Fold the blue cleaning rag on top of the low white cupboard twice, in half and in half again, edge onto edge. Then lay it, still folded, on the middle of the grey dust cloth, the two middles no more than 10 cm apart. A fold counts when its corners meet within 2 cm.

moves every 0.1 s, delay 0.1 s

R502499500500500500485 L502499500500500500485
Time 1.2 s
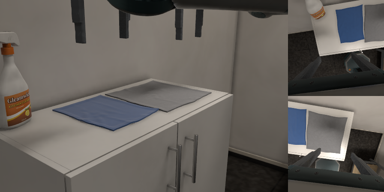C516 R539531546500600500564500577128e614498565 L471521433500600500564500577128e495489359

R498502494500495500500e497496498 L502503502500495500500e500499500
R493507484500488500469e495489497 L503510505500488500473e500494500
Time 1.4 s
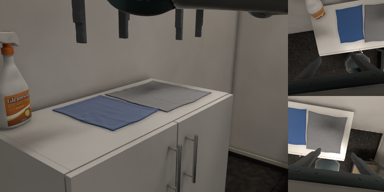C516 R539531546500600500564500577128e614498565 L471521433500600500564500577113e495489359

R488512476500481500500e492483495 L503516508500481500500e501489498
R486514471500477500460e490479493 L504520509500477500484e501487499
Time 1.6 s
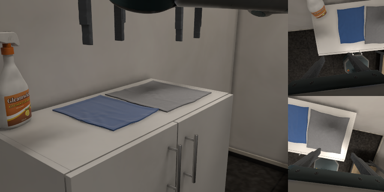C516 R536533542500600500556500583102e613495564 L471523434500600500556500583097e495487359

R485515469500475500479e488478491 L504521510500475500500e501489500
R485515469500475501478e486480489 L504521510500475501485
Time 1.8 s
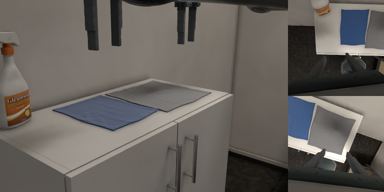C516 R534535539501600500547499588081e612493563 L471526435500600500547500588081e495486358

R485515470499475501500e484490487 L504520510501475501500
R485515470499476501484 L504521510501475500484
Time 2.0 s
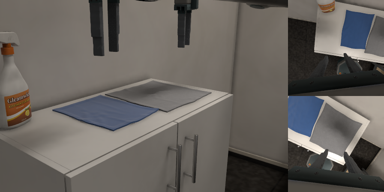C516 R532538534500600501534499594066e610489562 L472530437500600500534500594066e496484358

R484515469499476500500 L504522510500476500500
R484515469500476500490 L504522511500476500490
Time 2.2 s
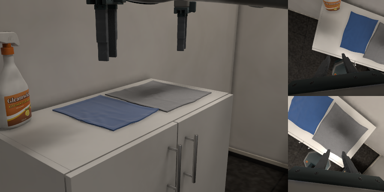C516 R529540529500600500520500598050e608488560 L472533438500600500520500598050e495485359

R484517468500475500500 L504522511500476500500
R483518468500475501500 L505523511501475500500
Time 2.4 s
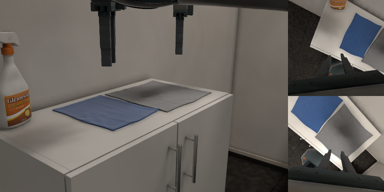C516 R526543524501600500507500600040e604490557 L472537440500600500507500600040e495487360

R483520467500475501500 L504525510500475500500
R482523465500475501497 L504528510500475501497
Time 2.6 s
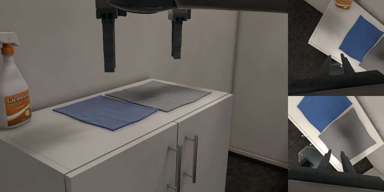C516 R523546518500600500492500600040e601491553 L473541442500600500492500600040e495489361

R480525463500475501500 L504531510500475501507
R479526463500476500500e475513469 L504532510500476500500
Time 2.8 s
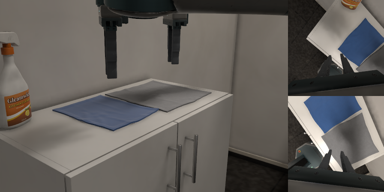C516 R520550513500600500478500598037e597493550 L473546444500600500478500598037e494491362

R480526463500476500500e475510468 L504533510501476500500
R480527463500475501500 L504532510501476500500e499513507
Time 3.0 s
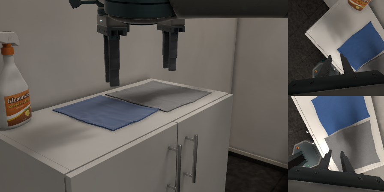C516 R516555507501600500465500594037e593496545 L474552445500600499465501594037e494493363

R480527464500475501500 L504533510500475501500e499512507
R480527464500475501503 L504533510500475501503
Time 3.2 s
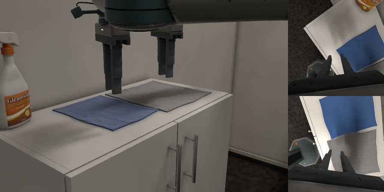C516 R512559501501600500452500588037e589497540 L474557447500600500452500588037e494495364

R482530467500477501500 L504535508500476500500
R484532472500479501494 L502536506500479500495
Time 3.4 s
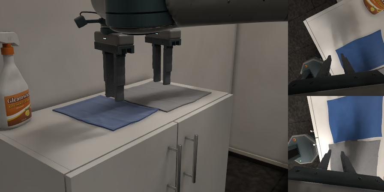C516 R509564495501600500440500580040e586499535 L475563448500600500440500580040e494497365

R488536479500481501500 L502539504501481500500
R492540485500483501500 L502541503500484501500
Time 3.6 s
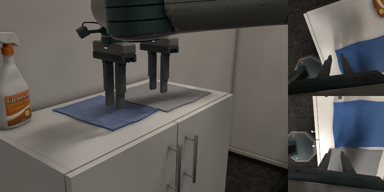C516 R506569490500600500431500572034e583502529 L475569449500600500431500572035e494500366

R496534491500487501500 L502534502500488501500
L502521501
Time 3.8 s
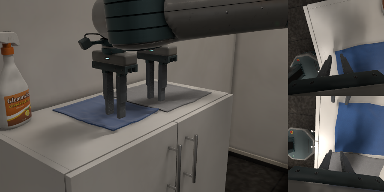C516 R505576488500600500424500565034e581505526 L475576450500600500425500566035e494503367

R500508499
L502501500501499500500
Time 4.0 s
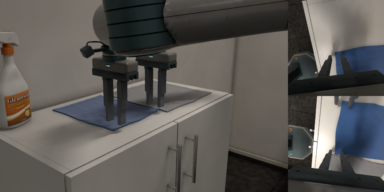C516 R504579487500600500422500562034e581508525 L475580450500600499422500563035e494505368

hold
hold
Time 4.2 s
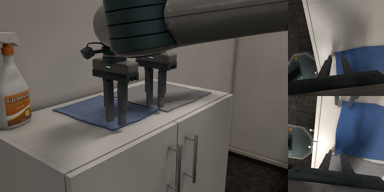C516 R504580487500600500422500562034e581509524 L475580450500600500422500563035e494505367

L501499500
hold
R502498500 L502498500
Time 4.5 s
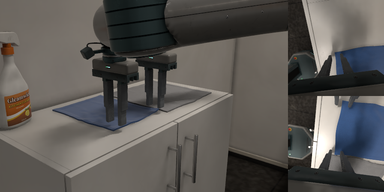C516 R504580487500600500422500562034e581509524 L475580450500600500422500562035e494506367

R503497500
hold
hold
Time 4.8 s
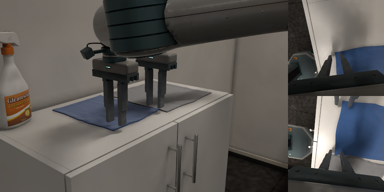C516 R504580487500600500422500562034e581509525 L475580450500600500422500562035e494506367

hold
hold
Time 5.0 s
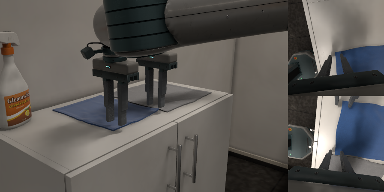C516 R504579487500600500422500562034e581508525 L475580450500600500422500562035e494506367

R502500501 L502500501
R502503501 L502502502
R502505501 L502504503500499500500
R502506502500499500500 L502505503
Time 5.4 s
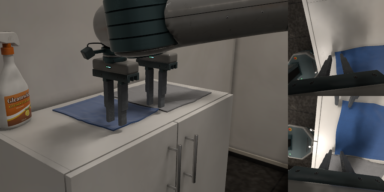C516 R504580487500600500422500562034e582509525 L475580450500600500422500562035e494506367

R502505502 L502505502
R502505501 L502506501
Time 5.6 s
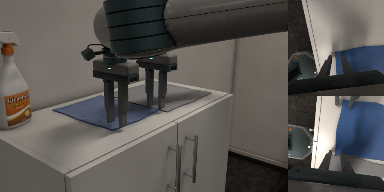C516 R505581488500600500422500562034e582509525 L475581451500600500422500562035e494506368

R502505500 L501506500
R502506500 L501506500
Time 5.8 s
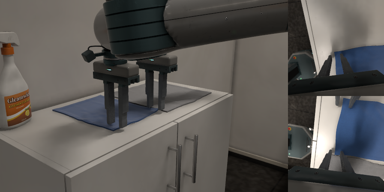C516 R505582488500600500421500561034e582510525 L476582451500600500421500562035e494507368

R501506500 L501505500
R501506500 L501505500
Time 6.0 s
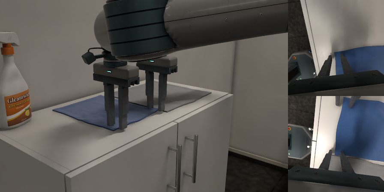C516 R505583488500600500421500561034e582511525 L476583451500600500421500562035e494507368

R502506500 L501505500
R502507500 L502507500
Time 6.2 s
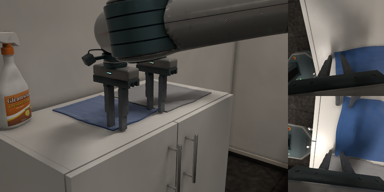C516 R505584488500600500421500561034e582511525 L475584451500600500421500562035e494508368

R501499500 L501499500
R501498500 L501498500
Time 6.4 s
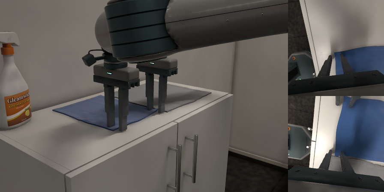C516 R505584488499600500421499561034e582512525 L475584451499600501421499562035e494508368

hold
hold
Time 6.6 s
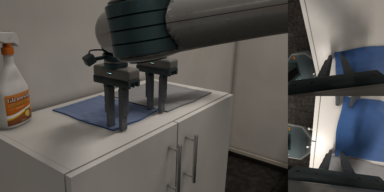C516 R505584488499600500421499561034e582511525 L475584451499600501421499562035e494508368

hold
hold
R502500500 L502500500
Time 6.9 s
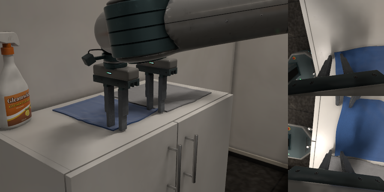C516 R505584488500600500421499561034e582511525 L475584451500600500421500562035e494508368

R502501500500500500493 L502501500499500500492
R501501501 L501501501
R500501502500500500487 L500501501500500500485
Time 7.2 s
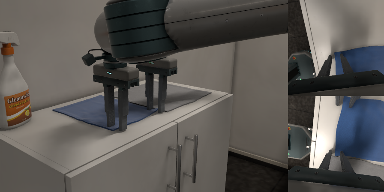C516 R505584488500600500421499561033e582511525 L475584451500600500421500562035e494508368

R499501502 L499501502500500500500
R499501502499500500493 L499501502500500500493
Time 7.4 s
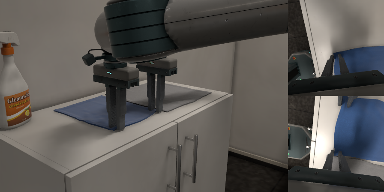C516 R504584488499600500421499561020e582511525 L475584451500600500421500562020e494508369

R498501503 L498501503
R498501503500500500495 L498501503500500500495
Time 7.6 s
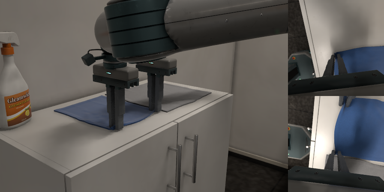C516 R504584488499600500421499561013e582511524 L475584451500600500421500562013e494508369

R498501503 L498501503
R498501502500500500495 L498501502500500500495
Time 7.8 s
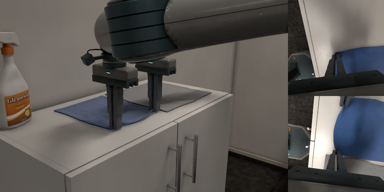C516 R504584489499600500421500561007e582512524 L474584452500600500421500562006e494508369

R498501503 L498501502
R498501503 L498501502
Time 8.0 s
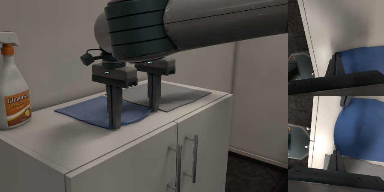C516 R503584489499600500421500561003e581511524 L474584452500600500421500562004e494508370

L498501502
L499501502
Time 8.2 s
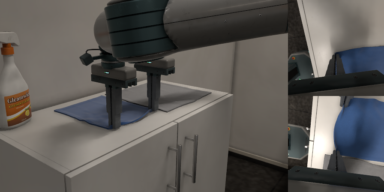C516 R503584489500600500421500561003e581511523 L474584452500600500421500562004e494508370

R500501501
hold
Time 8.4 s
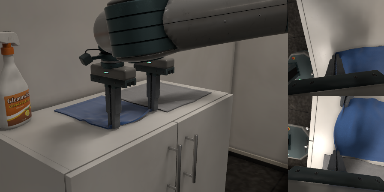C516 R502584490500600500421500561003e581511523 L473584453500600500421500562004e494508371

hold
hold
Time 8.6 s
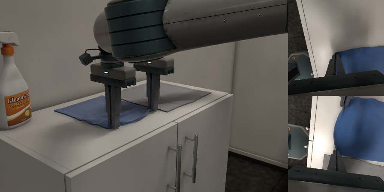C516 R502584490500600500421500561003e581511523 L473584453500600500421500562004e494508371

hold
R509485495 L509485494
R516470489 L516469488
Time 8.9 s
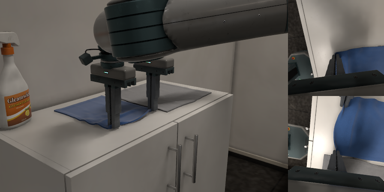C516 R502584490500600500421500561003e581511523 L473584453500600500421500562004e494508371

R523456484 L523455483
R526449481 L526449482
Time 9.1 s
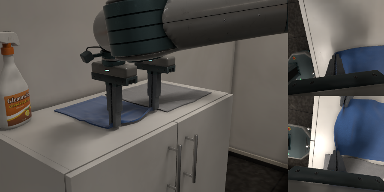C516 R504581489499600500421500562003e582510525 L475581451500600500421500562004e494507368

R527449481500500499500e502473509 L526449481e501477481
R526450482 L525451481
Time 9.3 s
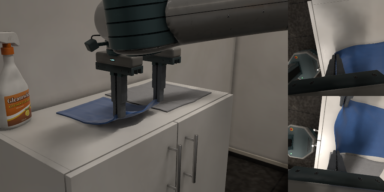C516 R508573486499600500421499561003e583506528 L479573449499600501421499562004e494504364

R523453484 L522453483
R519458488 L518458487
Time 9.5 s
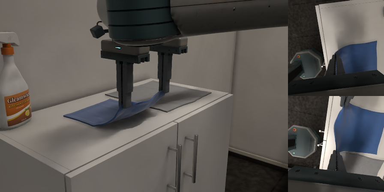C516 R512565482499600500421499561003e583502530 L483565445499600501421499562004e495500361

R507470496498500501500 L508470496
R494484505496500503500 L495484506
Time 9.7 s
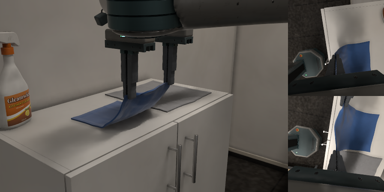C516 R515558480499600500421499562003e583498531 L486558443499600501421499562004e495497358

R480500517494500504500 L480499517
R470511525492500505500 L469510525
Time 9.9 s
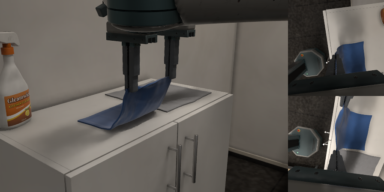C516 R515554480498600499421500561003e584497532 L486554443500600500421499562004e495495359

R464518530492500506500 L463517530
R463520530492500507500 L463520530
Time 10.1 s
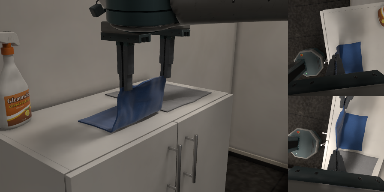C516 R510555484496600494421501561003e584498533 L481555447501600500421500562004e494496363

R473514522 L473515521
L486508511
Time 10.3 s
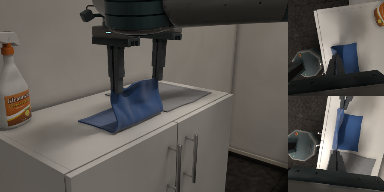C516 R504559489493599489421501561003e585501533 L475559452501600500421501562004e493498369

hold
R500499501
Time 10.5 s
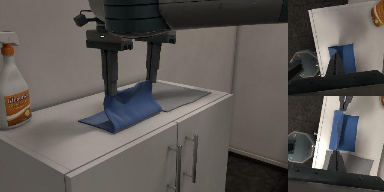C516 R500561491491599487421501561003e585503533 L471561454500600500421501562004e493499372

R501499501500500501500
hold
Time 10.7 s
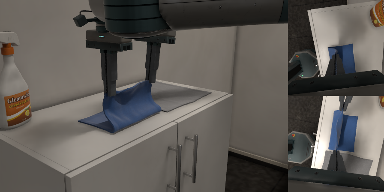C516 R500561491490599487421500561003e585503533 L471561454500600500421500562004e493499372

hold
hold
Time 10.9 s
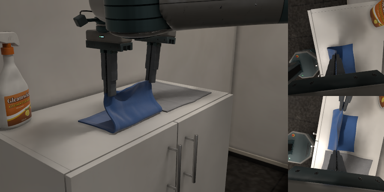C516 R500561492490599487421500561003e585503533 L471561454500600500421500562004e493499372

hold
R502498498
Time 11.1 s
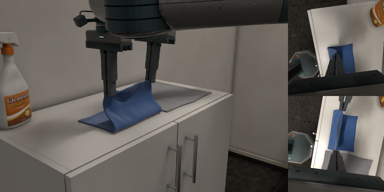C516 R500561492490599487421500561003e585503533 L471561455500600500421500562004e493499372

hold
hold
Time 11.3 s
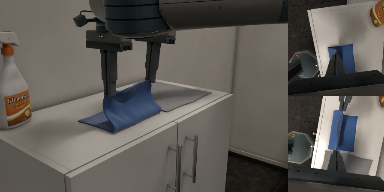C516 R500561492490599487421500561003e585503533 L471561455500600500421500562004e493499372

hold
hold
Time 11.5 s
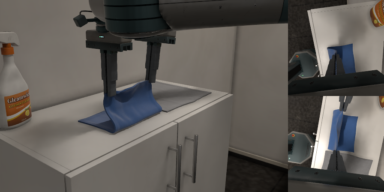C516 R500561491490599487421500561003e585503533 L471561455500600500421500562004e493499372

hold
hold
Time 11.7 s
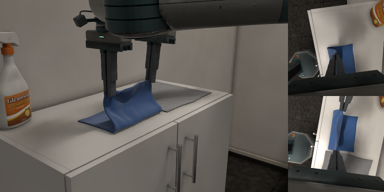C516 R500561491490599487421500561003e585503533 L471561455500600500421500562004e493499372

hold
hold
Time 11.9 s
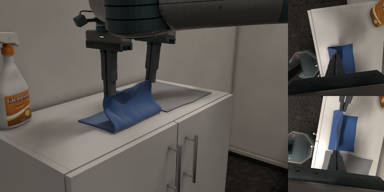C516 R500561491490599487421500561003e585503533 L471561455500600500421500562004e493499372

R490506506502499502500 L492506506500499500500
R479513513503498505500 L483513511500497500500e498503519
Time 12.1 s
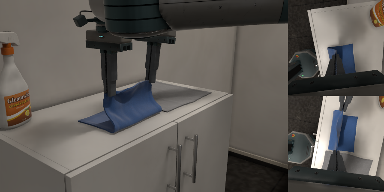C516 R500561491490599487421500561003e585503533 L471561455500600500421500562004e493499372

R470519517505497506500 L475519515500496500500
R468521520506497507500e491503482 L473521516500496501500
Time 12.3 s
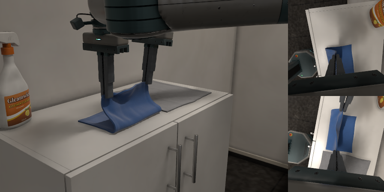C516 R496563494488599489420497560003e584503531 L468564456501600500420501560004e493499374

R469521518506497507500 L474521514500497501500
R472521517505497507500 L477522513500497501500
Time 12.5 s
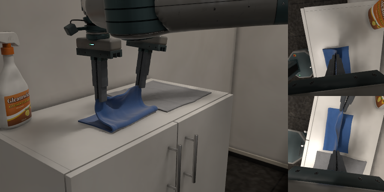C516 R490567497485598491419493559003e583504529 L463567459501600500419501559004e492500378

R478522513 L481523511
R483524511 L485524510
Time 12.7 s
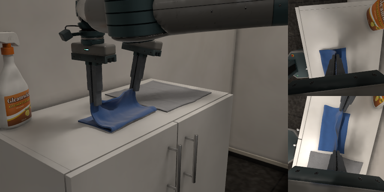C516 R486571499482598494419489557003e581505526 L459571461501600500418501557004e492502382

R487524509501500502500 L488524509
R489523508 L490523508
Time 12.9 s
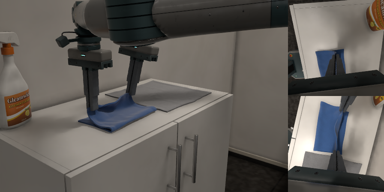C516 R483575501481598494418487556003e580506523 L456575463501600500418501557004e492504385

R494516505 L493516505
R498509503 L497508503
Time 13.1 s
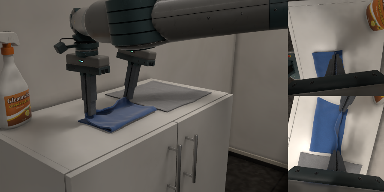C516 R481579502480598494419487557003e579508520 L454579464501600500418501557004e493506388

R501502502
hold
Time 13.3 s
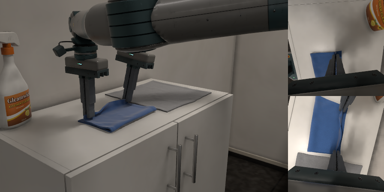C516 R480580503480598495419486557003e579509518 L454581464500600500418500557004e493507389

hold
hold
hold
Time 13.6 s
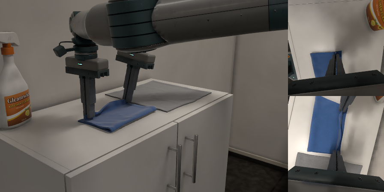C516 R480581503480598495419486557003e579510518 L454581465500600500418500557004e493507389

R500498500500500500514 L500498501500500500514
R499498501500500500527 L499498502500500501526
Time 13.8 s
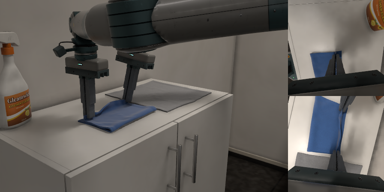C516 R480581503480598495419486557017e578509518 L454581465500600500418500557007e493507389

R498497502 L498497503
R499496503 L498496503
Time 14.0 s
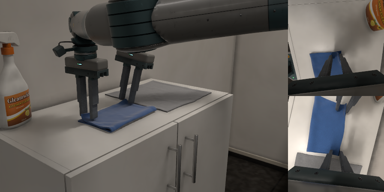C516 R479580503480598495419487557030e578509517 L453581465500600500418500557030e493507389

R499493503 L498493503500500500500
R499489503 L498488503
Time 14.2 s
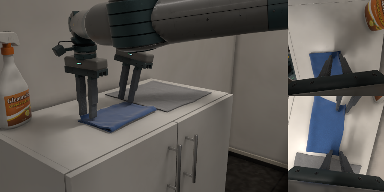C516 R479580504480598495419487557030e578509516 L453580465500600500418500557030e493507390

R498480502 L498480502
R501472503 L498473502500501500503
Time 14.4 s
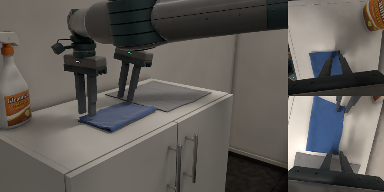C516 R478578504480598495419487557030e577508516 L452579466500600500418500557030e493506391

R514469506500502500500 L502474501500506500500
R529471511500505499500 L506480500499513500500
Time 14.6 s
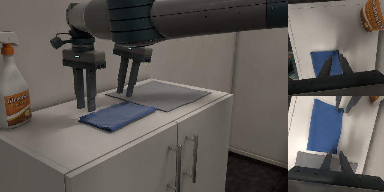C516 R478574505480598495419487557030e577506516 L451574466500600500418500557033e493504391

R543473516500508498500e527493555 L509486500499518500504e500492502
R552473518499509497500e531490557 L511487500499522500500
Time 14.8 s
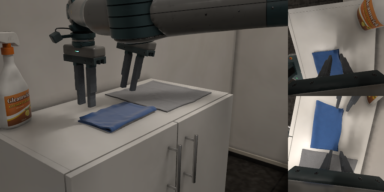C516 R482569506480598496420486559030e579504522 L452571466500600500423500564037e492503391

R557472519499510497500 L512488498499524500504
R559471519499510496500 L512489497499525500500
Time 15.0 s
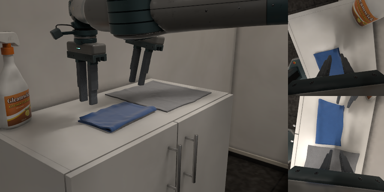C516 R491565509481598497424487563030e585503532 L454570466500600499431501573041e492501390

R560472519499510496500 L511490497499526500500
R561474520499511496500 L510493496498526500500
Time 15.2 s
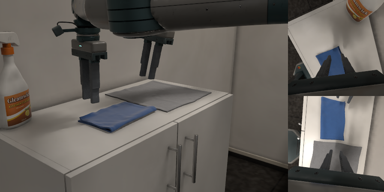C516 R500560512482598497427488568030e591501541 L456568466499600499443501582041e492500389

R562477521499511496500 L509496495498526500500
R564481522499512496500 L508499494498526499500
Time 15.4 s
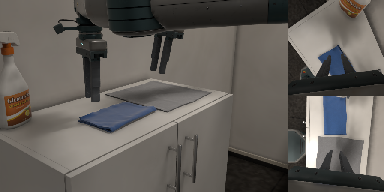C516 R509556516483599498431490572030e597500549 L457567465499600498455502590041e492500388

R566485522499512496500e542493538 L507501492499525499500
R567488522499512496500e544496536 L507502492499525499500
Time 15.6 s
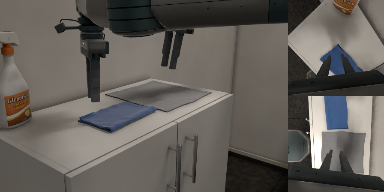C516 R519553519485599499436491576030e603499556 L458567464499600497469503595041e492500388

R568490522499512495500e544496533 L507502492499525500500
R568492522499512495500e546499531 L507502492498526500500
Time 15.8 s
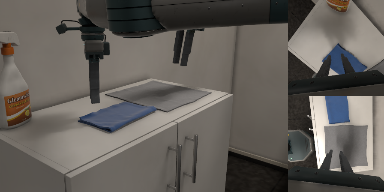C516 R530551523486599500441492580030e611498562 L459568463499600497483503598041e492500386

R568493523499512495500e549499530 L506503492498526500500
R568492523499512496500e551499528 L506503491498526500500
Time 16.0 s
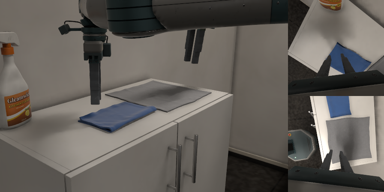C516 R541550526488599500447494584030e619497568 L460568461498600496498504600041e492500385

R569492522499512495500e552497526 L505505492500525500500
R568492522499512495500 L505507493501525499500e500500493
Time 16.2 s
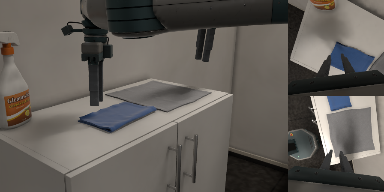C516 R551549530490600500452495588030e627497572 L461569460498600495512505599041e492500384

R568493522499512495500 L503510494504524498500e501505489
R568492522499513496500 L501513495507524496500e501507488
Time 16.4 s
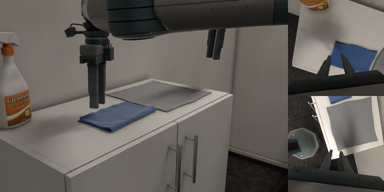C516 R562548533492600501458496591030e636496576 L461571459498600496526504596041e492501382

R568492522499513496500 L500516496509523495500
R568492522499513496500 L500519496510523495500
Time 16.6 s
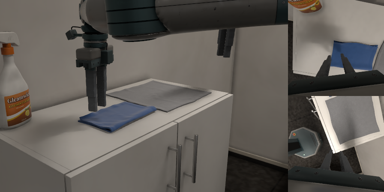C516 R573547537494600501465497594030e645495580 L461573458500600500539500592041e492501379

R568492522499512495500 L499515497509519496500
R568492522499512495500 L500510498
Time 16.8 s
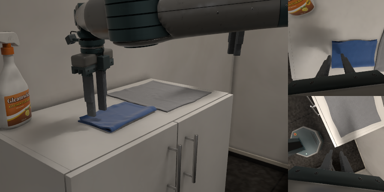C516 R584545541496600501472498596030e656494582 L461576458503600505551494586041e493503376

R557494518499510496500
R537496512
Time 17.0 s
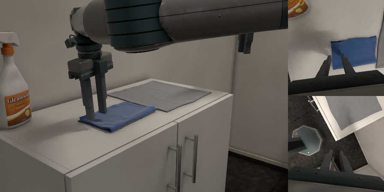C516 R594544544498600500478499597030e666494584 L461578457505600508556490582041e493505375

hold
hold
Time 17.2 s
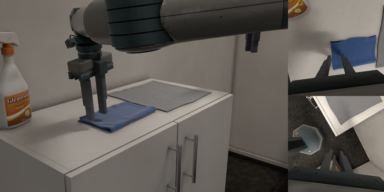C516 R600544546499600500481500598030e674493584 L461578458505599509557490582041e493505374

hold
hold
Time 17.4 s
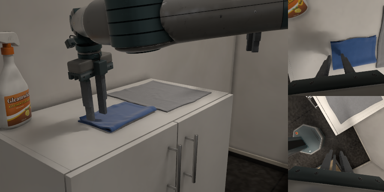C516 R601544546500600500481500598030e675493584 L461578457505599509556490582041e493505374

L499506496
L497513493
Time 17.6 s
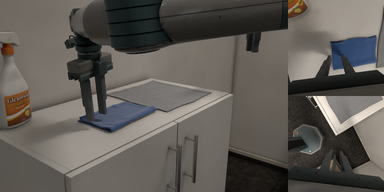C516 R601544546500600500482500598030e675493584 L461578457505599509556490582041e493505374

L497517493
L498515496
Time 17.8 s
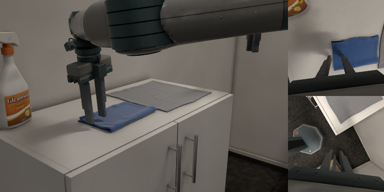C516 R601544546500600500482500598030e675493584 L460581456506599509556490582041e493506374

L500510499
L501506500500500500492
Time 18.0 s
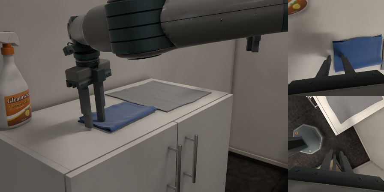C516 R601544546500600500482500598030e675493584 L460583456506599509556490582041e494507374

L502502501
L503501502500500500485
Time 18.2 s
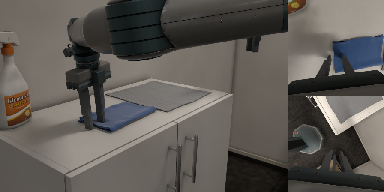C516 R601544546500600500482500598030e675493584 L460584456506599509556489582033e494508374

L503501502
L503501503500500500490
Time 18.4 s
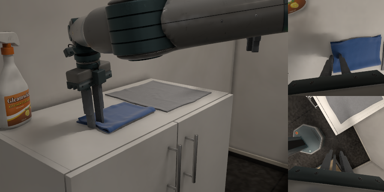C516 R601544546500600500482500598030e675493584 L460584456506599509556489582025e494508374

L504501503500500500490
L503501503499500500494
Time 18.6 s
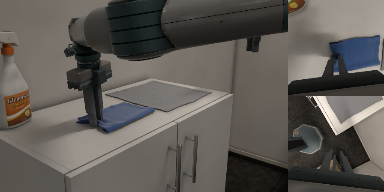C516 R601544546500600500481500598030e675493584 L460584457506599509556489582015e494508374

L504501503
L504502503500500500495
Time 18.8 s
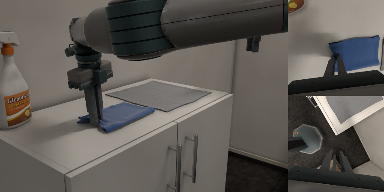C516 R601544546500600500481500598030e675493584 L461584457506599509556489582010e494508375

L504502504500500500495
L504502503
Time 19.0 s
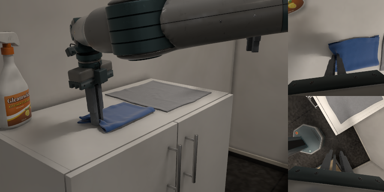C516 R601544546500600500481500598030e675493584 L461584458506599509556489582008e493508375

L504502503
hold
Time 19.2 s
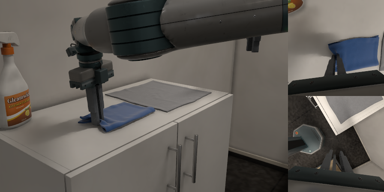C516 R601544546500600500482500598030e675493584 L461584458506599509556489582008e493508375

L503502502
L503500501499501501500
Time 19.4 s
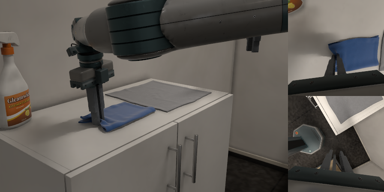C516 R601544546500600500482500598030e675493584 L461584459506599509556490582008e493508376

L503492502494501504500
L504482503489500507500
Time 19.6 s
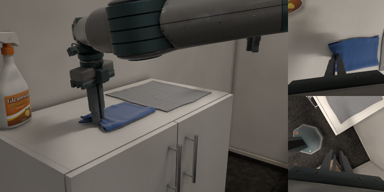C516 R601544546500600500482500598030e675493584 L462584459505600508556490582008e493508376

L504473504485500510500e496478529
L504467503483500511500
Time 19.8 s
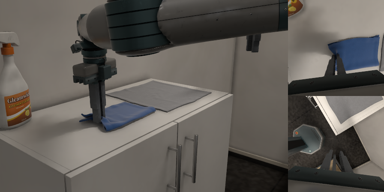C516 R601544546500600500482500598030e675493584 L462581459501600502557498582007e493507378

L503466503483500512500
L503468502482500512500
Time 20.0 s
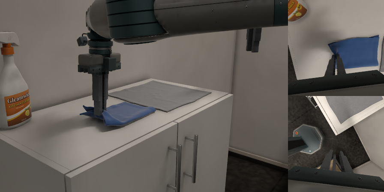C516 R601544546500600500482500598030e675493584 L463576460495600493557509582007e492503383

L502473502482500512500
L502476502482500512500
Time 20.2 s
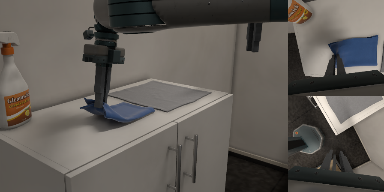C516 R601544546500600500481500598030e675493584 L463571461488598483556521580007e492499388

L502477502483500512500
L503479501483500512500e504483539
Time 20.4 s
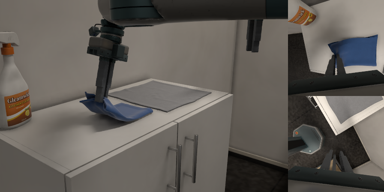C516 R601544546500600500481500598030e675493584 L463567461482595473554532578007e492497394

L502484501488500509500e504486529
Le503491519
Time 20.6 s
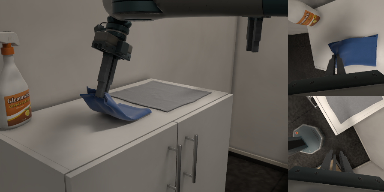C516 R601544546500600500481500598030e675493584 L464564461476590465552543574007e493494400

hold
hold
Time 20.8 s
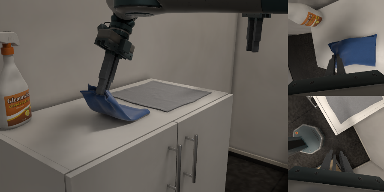C516 R601544547500600500482500598030e675493584 L464563462473588462550547573006e493492403

hold
hold
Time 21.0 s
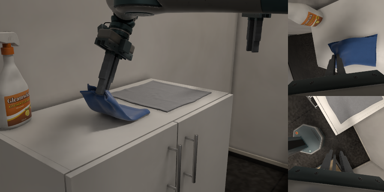C516 R601544546500600500481500598030e675493584 L464563462473588462550547573006e493492403

Re498502500 L507502509495500503500e505494524
L514505519490500506500e511488546
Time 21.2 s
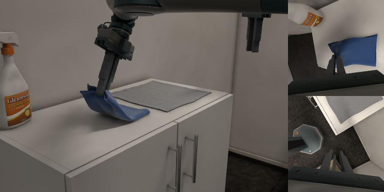C516 R601544546500600500482500598030e675493584 L464563462473588461550547573006e493492403

L519507527486500509500e518483564
L521507530485500510500e523486570
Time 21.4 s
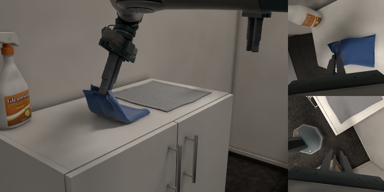C516 R601544546500600500482500598030e675493584 L466564465470585456548553570006e494490409

L521506530485500511500e527495570
L521507529486500511500e531500569
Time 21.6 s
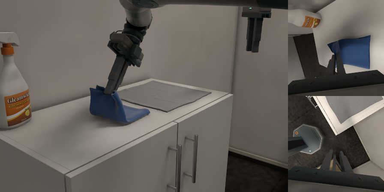C516 R601544547500600500482500598030e675494584 L469565470465579449545562564006e498487420

L520509526486500510500e533507564
L517509524488500509500e533511559
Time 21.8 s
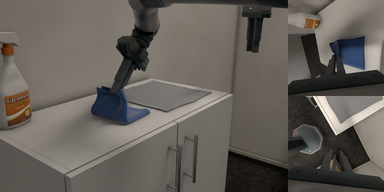C516 R601544546500600500481500598030e675494584 L473567475461572443541569559006e502487431

L515512521490501507500
L513515518492501506500
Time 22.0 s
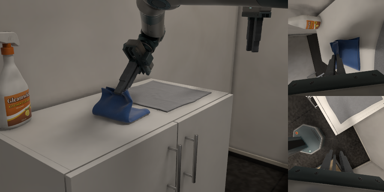C516 R601544547500600500481500598030e675493584 L475568479458566438537575554006e508488441

L512516515493501505500
L511517513493500505500
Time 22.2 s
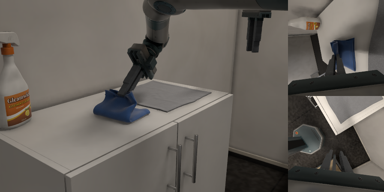C516 R601544547500600500482500598030e675494584 L478571482455562435535579550006e512491448

L511517513494500505500
L510516512494500505500
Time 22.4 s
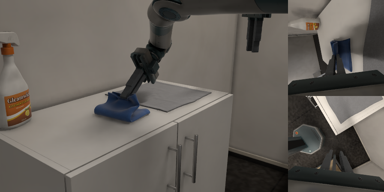C516 R601544547500600500482500598030e675494584 L479574485454558433533582547006e516495453

L507511508
L504506504
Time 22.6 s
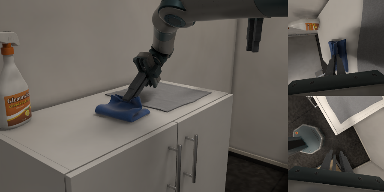C516 R601544547500600500482500598030e675494584 L481577487452554431531584544006e520499457

hold
hold
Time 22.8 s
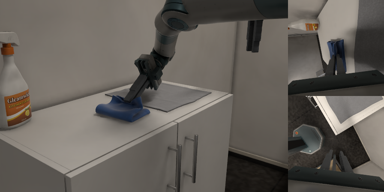C516 R601544547500600500482500598030e675494584 L481578488452553430530585544006e522502459

hold
hold
hold
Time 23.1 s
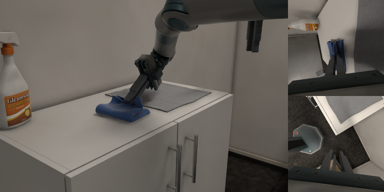C516 R601544547500600500481500598030e675494584 L481578488452553430530585544006e522502459

hold
L500500497
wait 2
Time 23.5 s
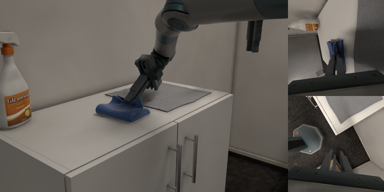C516 R601544547500600500482500598030e675494584 L481578488452553430530585544006e522502459

L500499498
hold
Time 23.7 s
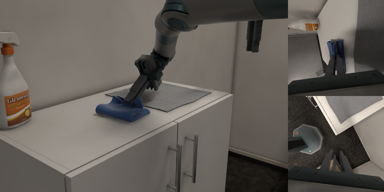C516 R601544547500600500482500598030e675494584 L481578487452553430530585544006e522502459

hold
L501498499500500500507
L501498500500500500518
L502497501
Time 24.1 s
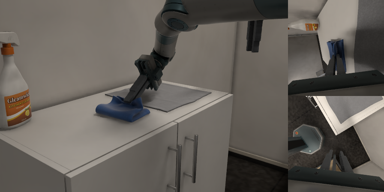C516 R601544547500600500482500598030e675494584 L481578487452553430530585544013e522502459

L503496502
L505493505
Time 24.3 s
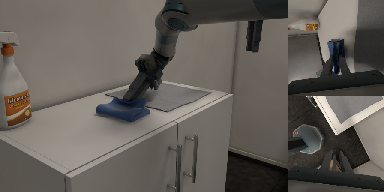C516 R601544547500600500482500598030e675494584 L481578488452553430530585544024e522502459

L508490509
L510484513
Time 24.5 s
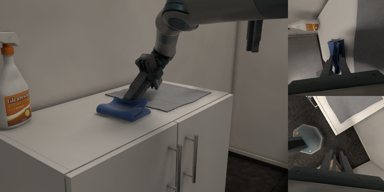C516 R601544547500600500482500598030e675494584 L482577488452553430530585543024e522502460

L512480515501500499509
L509481511506500496500
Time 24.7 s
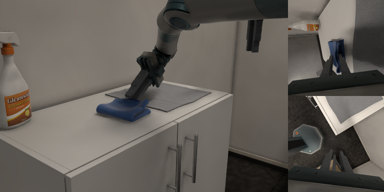C516 R601544547500600500482500598030e675494584 L483575491452553430530585543024e524501461

L505486505512500492510
L501489500517500488500e471471470
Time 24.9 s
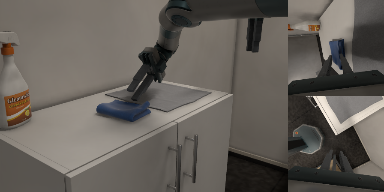C516 R601544547500600500482500598030e675494584 L485572493452555431531584545033e524499462

L499491498520500486509e468471463
L499492498521500486500
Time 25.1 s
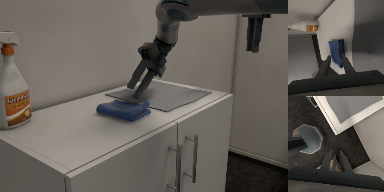C516 R601544547500600500482500598030e675493584 L486570494456563436536578552043e520494458

L499494497521500486500
L498497496521500486500
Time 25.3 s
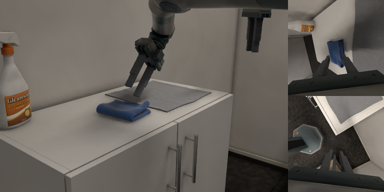C516 R601544546500600500481500598030e675493584 L485569493461573444542568560052e514489451

L497502493520499485500
L495506490520499485500
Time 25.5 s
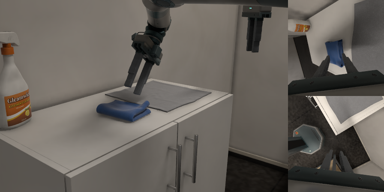C516 R601544547500600500482500598030e675493584 L485568493467582454547557567052e509487443

L493508489520500485500
L493509488521500486500e476505445
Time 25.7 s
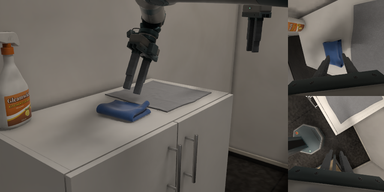C516 R601544547500600500482500598030e675493584 L484569492474589463551545573052e504486435

L494508489520500487500
L496505491514500491500
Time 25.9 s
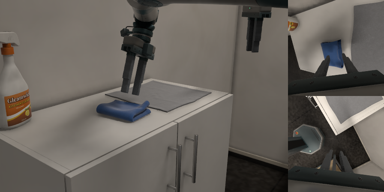C516 R601544546500600500481500598030e675494584 L483571490483596476555529578052e498487421

L498502495508500494500
hold
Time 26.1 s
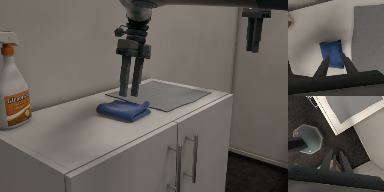C516 R601544546500600500482500598030e675494584 L482572489488598483556521580052e497488417

hold
hold
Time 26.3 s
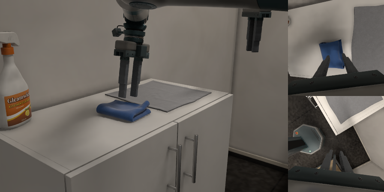C516 R601544546500600500482500598030e675494584 L482572489490598486557518580052e496488415

hold
L503511501
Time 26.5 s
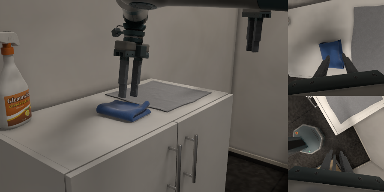C516 R601544547500600500482500598030e675494584 L482573489490598486557517581052e496488415

L504522504
L505528504
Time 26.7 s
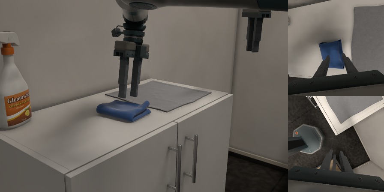C516 R601544546500600500482500598030e675494584 L482573489490599486557517581052e496489415

L503526503
L501519501
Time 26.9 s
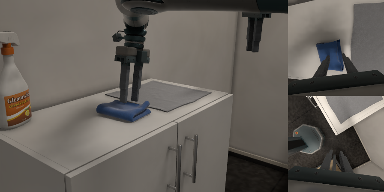C516 R601544546500600500482500598030e675494584 L483578490490598485557517581052e497492417

L500512499500500501490
L500506498
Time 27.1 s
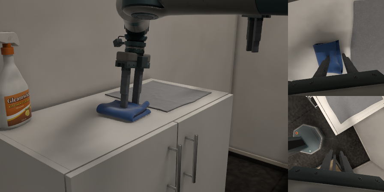C516 R601544547500600500481500598030e675494584 L483582490490598485557518581052e497494417

L499503497500500500486
L498502495
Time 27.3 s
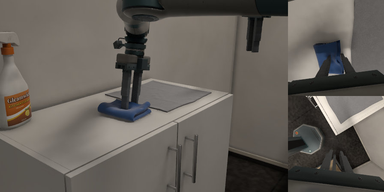C516 R601544546500600500481500598030e675494584 L483583490490598485556518581042e497495418

R500499499 L498502494501500500490
L497502494
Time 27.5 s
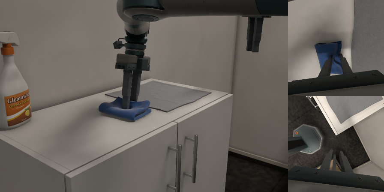C516 R601544546500600500482500598030e675494584 L483583490490598485557518581031e497495417

L497502494501500500490
L497502494500500499490
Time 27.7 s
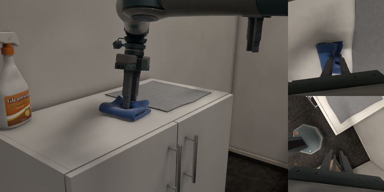C516 R601544546500600500482500598030e675494584 L482583489489598486557518581023e496495416

L497503494500500499492
L497503493500500500492
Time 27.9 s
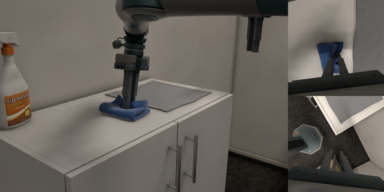C516 R601544546500600500482500598030e675494584 L482583489490598486557518581016e496495416

L497504493500500500493
L497504493500500500493
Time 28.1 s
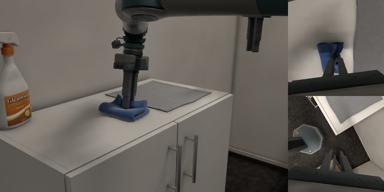C516 R601544546500600500482500598030e675494584 L481582488490598486557517581014e496495415

L498504494500500500494
L498504495500500500494
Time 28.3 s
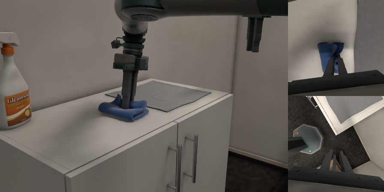C516 R601544546500600500482500598030e675494584 L481582487490598486556517581012e496494414

R500499499 L499502496499500500494
L499490495
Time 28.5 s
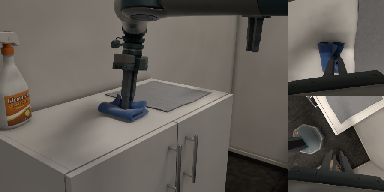C516 R601544546500600500482500598030e675494584 L481582487490599486556517581012e496494414

L499476495e500485500
L499464497
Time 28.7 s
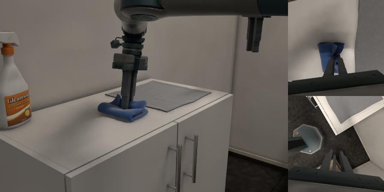C516 R601544546500600500481500598030e675494584 L480582487490598486556518581012e496494414

L502457501
L507458507499500501500
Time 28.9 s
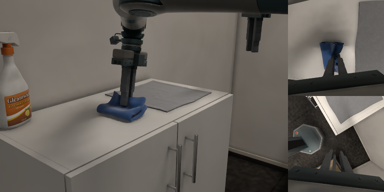C516 R601544547500600500481500598030e675494584 L480577486490598485556518581012e496491413

L511461514497500502500
L517465523496500503500
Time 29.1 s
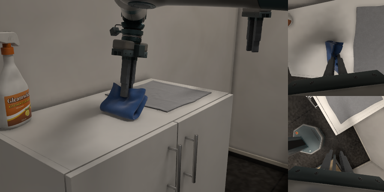C516 R601544546500600500481500598030e675494584 L481570487489598486556518581012e496487413

L519468527495500503500
L516478521
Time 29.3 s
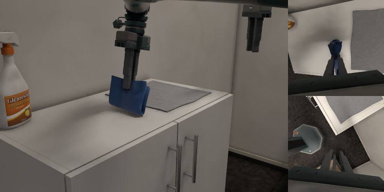C516 R601544546500600500482500598030e675494584 L483564490488598484556520580012e497484417

L509487511
L504495503499500501500
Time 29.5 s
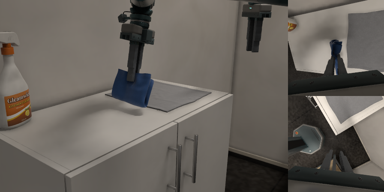C516 R601544547500600500482500598030e675494584 L486560495487597481556523580012e499482423

L501498499
hold
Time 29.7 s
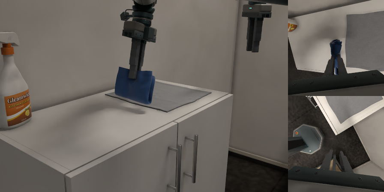C516 R601544547500600500482500598030e675494584 L487559496486597480556524580012e500481424

hold
hold
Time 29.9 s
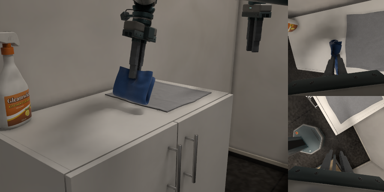C516 R601544546500600500481500598030e675494584 L487559496486597480556524579012e500481424

hold
hold
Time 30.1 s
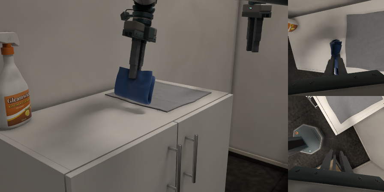C516 R601544546500600500482500598030e675494584 L487559496486597480556524579012e500481424

hold
hold
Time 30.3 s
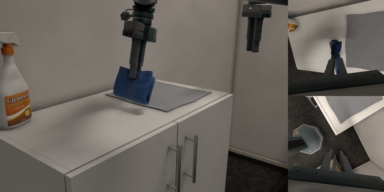C516 R601544547500600500482500598030e675494584 L487559496486597480556524579012e500481424

hold
hold
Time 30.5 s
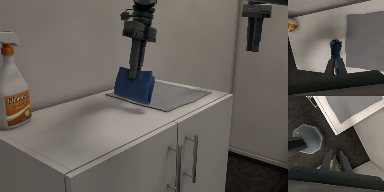C516 R601544546500600500482500598030e675494584 L487559496486597480556524579012e500481424

hold
hold
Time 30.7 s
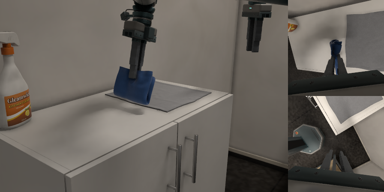C516 R601544547500600500482500598030e675494584 L487559496486597480556524579012e500481424

hold
hold
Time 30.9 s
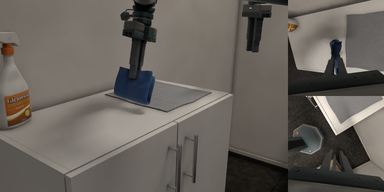C516 R601544547500600500482500598030e675494584 L487559496486597480556524579012e500481424

hold
hold
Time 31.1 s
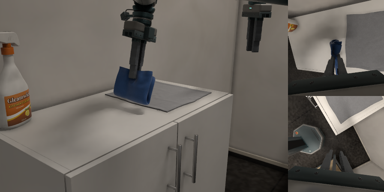C516 R601544547500600500482500598030e675494584 L487559496486597480556524579012e500481424

hold
hold
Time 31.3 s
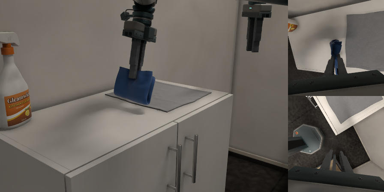C516 R601544547500600500482500598030e675494584 L487559496486597480556524579012e500481424

hold
hold
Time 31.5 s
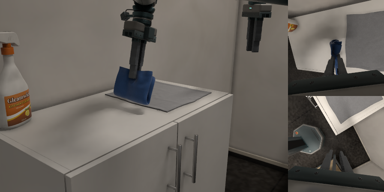C516 R601544547500600500482500598030e675494584 L487559496486597480556524579012e500481424

hold
hold
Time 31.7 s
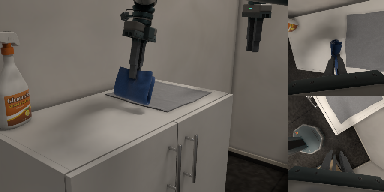C516 R601544547500600500482500598030e675494584 L487559496486597480556524579012e500481424

hold
L509500518499503501500e510499523
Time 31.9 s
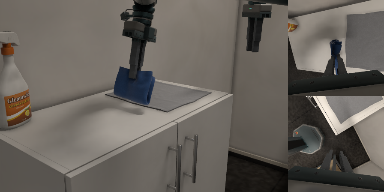C516 R601544547500600500482500598030e675494584 L487559496486597480556524579012e500481424

L518501537498507501500e519502542
L525502553498510502500e528503558
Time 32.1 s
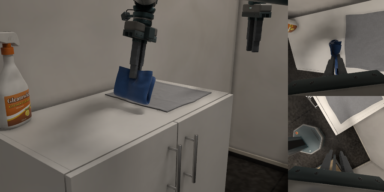C516 R601543546500600500482500598030e675494584 L488559498486597480557524579012e500481425

L528503558498512502500e533506562
L528504559498512503500
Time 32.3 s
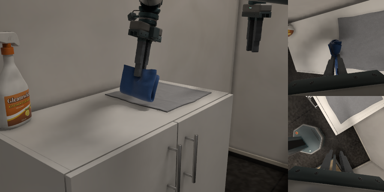C516 R601544546500600500482500598030e675493584 L492559507484597479561526575012e504481434

L527505556498512503500
L527510550499510502500
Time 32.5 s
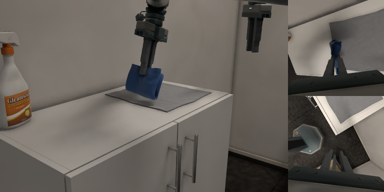C516 R601544547500600500482500598030e675494584 L498561520481596479566529569012e513483449

L527516543500507502500
L526522535
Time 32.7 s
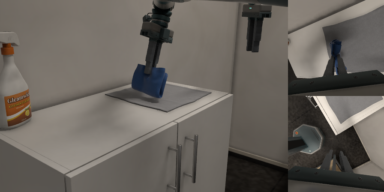C516 R601544547500600500481500598030e675494584 L501562526480596479569529566012e517484453

L526526528
L524528523
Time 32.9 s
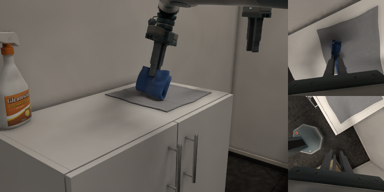C516 R601544547500600500481500598030e675494584 L505566532479595479570530565012e522487459

L522528519e526522524
L520528517500501500500e527521522
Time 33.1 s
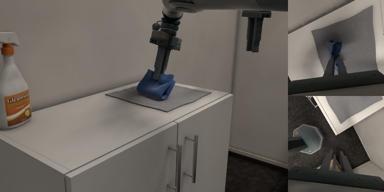C516 R601544547500600500482500598030e675494584 L509571536478595480570530565012e526491464

L518526515e526520520
L513518510e520516515
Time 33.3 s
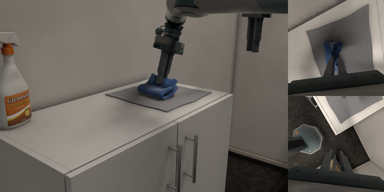C516 R601544547500600500482500598030e675494584 L512575538478595480570530565012e530494467

Le512508508
L503502500
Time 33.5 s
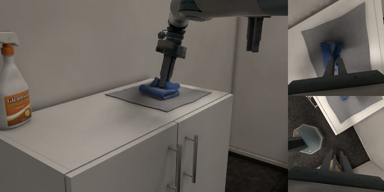C516 R601544547500600500482500598030e675494584 L514579541478595479570530565011e533497470

hold
hold
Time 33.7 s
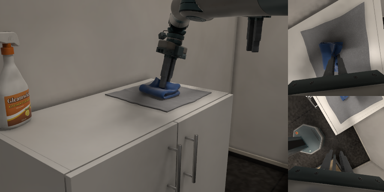C516 R601544547500600500482500598030e675493584 L515579541478595480570530565011e534497470

hold
L501499499501500500514
L501499500501500500523
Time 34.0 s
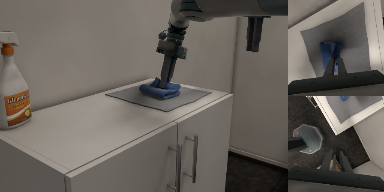C516 R601544547500600500481500598030e675493584 L515579541478595480570530565011e534497470

L502498500
L504496502
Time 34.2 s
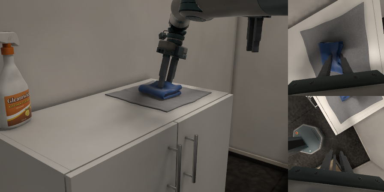C516 R601544547500600500482500598030e675493584 L515579541478596480570530565034e534497470

L507493504
L510489507
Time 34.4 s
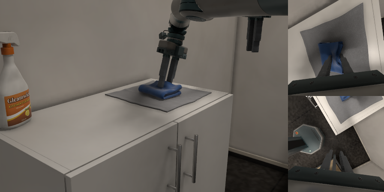C516 R601544547500600500482500598030e675493584 L515579541478596480570529565034e534497471

L514482510
L515474512500500499504
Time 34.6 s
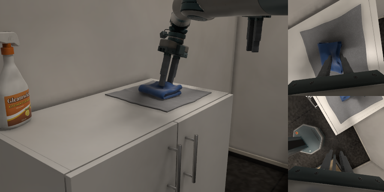C516 R601544547500600500482500598030e675493584 L517578543478596480570529565034e536497472

L514464510501500499500
L511456506502500497522
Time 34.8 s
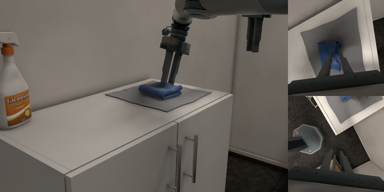C516 R601544547500600500482500598030e675493584 L519574545478596480570529565034e538495473

L507451500505500495500
L505449494507500492523e477469482
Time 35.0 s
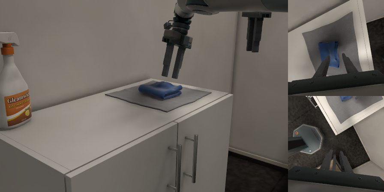C516 R601544547500600500482500598030e675493584 L521568546479596481571528565057e539492474

L504449489510500490500e466468472
L503451486510500489500
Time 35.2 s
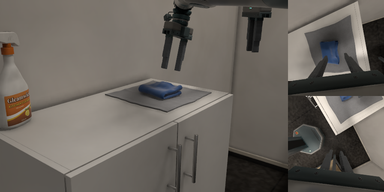C516 R601544547500600500481500598030e675493584 L522560546483597484572523566080e535487471

L502464488508500491500
hold
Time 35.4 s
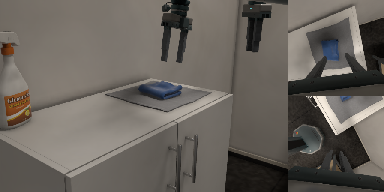C516 R601544546500600500481500598030e675493584 L522552544488599490573515567080e529481465

hold
hold
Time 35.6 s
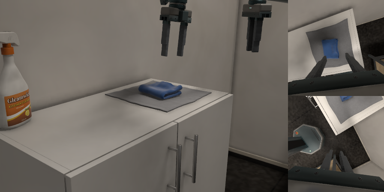C516 R601544546500600500482500598030e675493584 L522547543492600494573510567080e525479462

hold
hold
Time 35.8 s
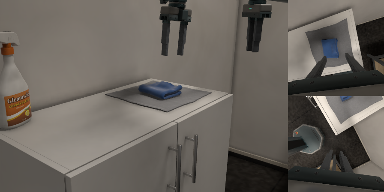C516 R601544547500600500482500598030e675494584 L523547543493600494573509567080e525479461

hold
hold
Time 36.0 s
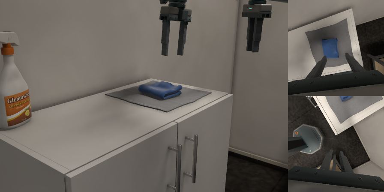C516 R601544547500600500482500598030e675494584 L523547543493600494573509567080e525479461

hold
L500499497
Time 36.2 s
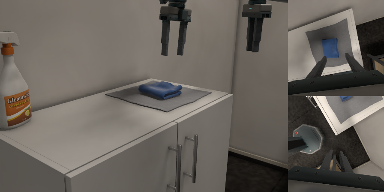C516 R601544547500600500482500598030e675493584 L523547543493600494573509567080e525479461

hold
hold
hold
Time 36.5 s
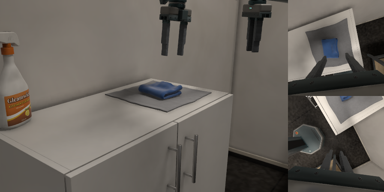C516 R601544547500600500481500598030e675494584 L523547543493600494573509567080e525479461

L500499499
hold
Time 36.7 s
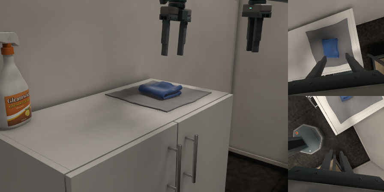C516 R601544547500600500482500598030e675493584 L523547543493600494573509567080e524479461

hold
hold
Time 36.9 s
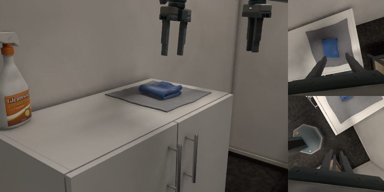C516 R601544547500600500482500598030e675493584 L523547543493600494573509567080e525479461

hold
hold
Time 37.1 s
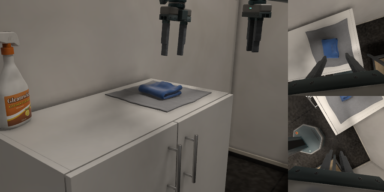C516 R601544547500600500482500598030e675493584 L523547543493600494573509567080e525479461

hold
hold
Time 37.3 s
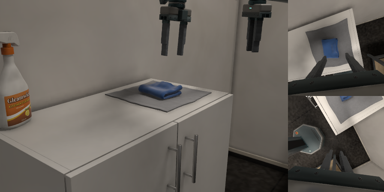C516 R601544547500600500482500598030e675493584 L523547543493600494573509567080e525479461

L500499498
hold
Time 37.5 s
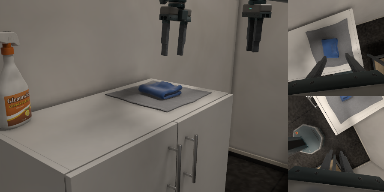C516 R601544547500600500482500598030e675493584 L523547543493600494573509567080e525479461

done
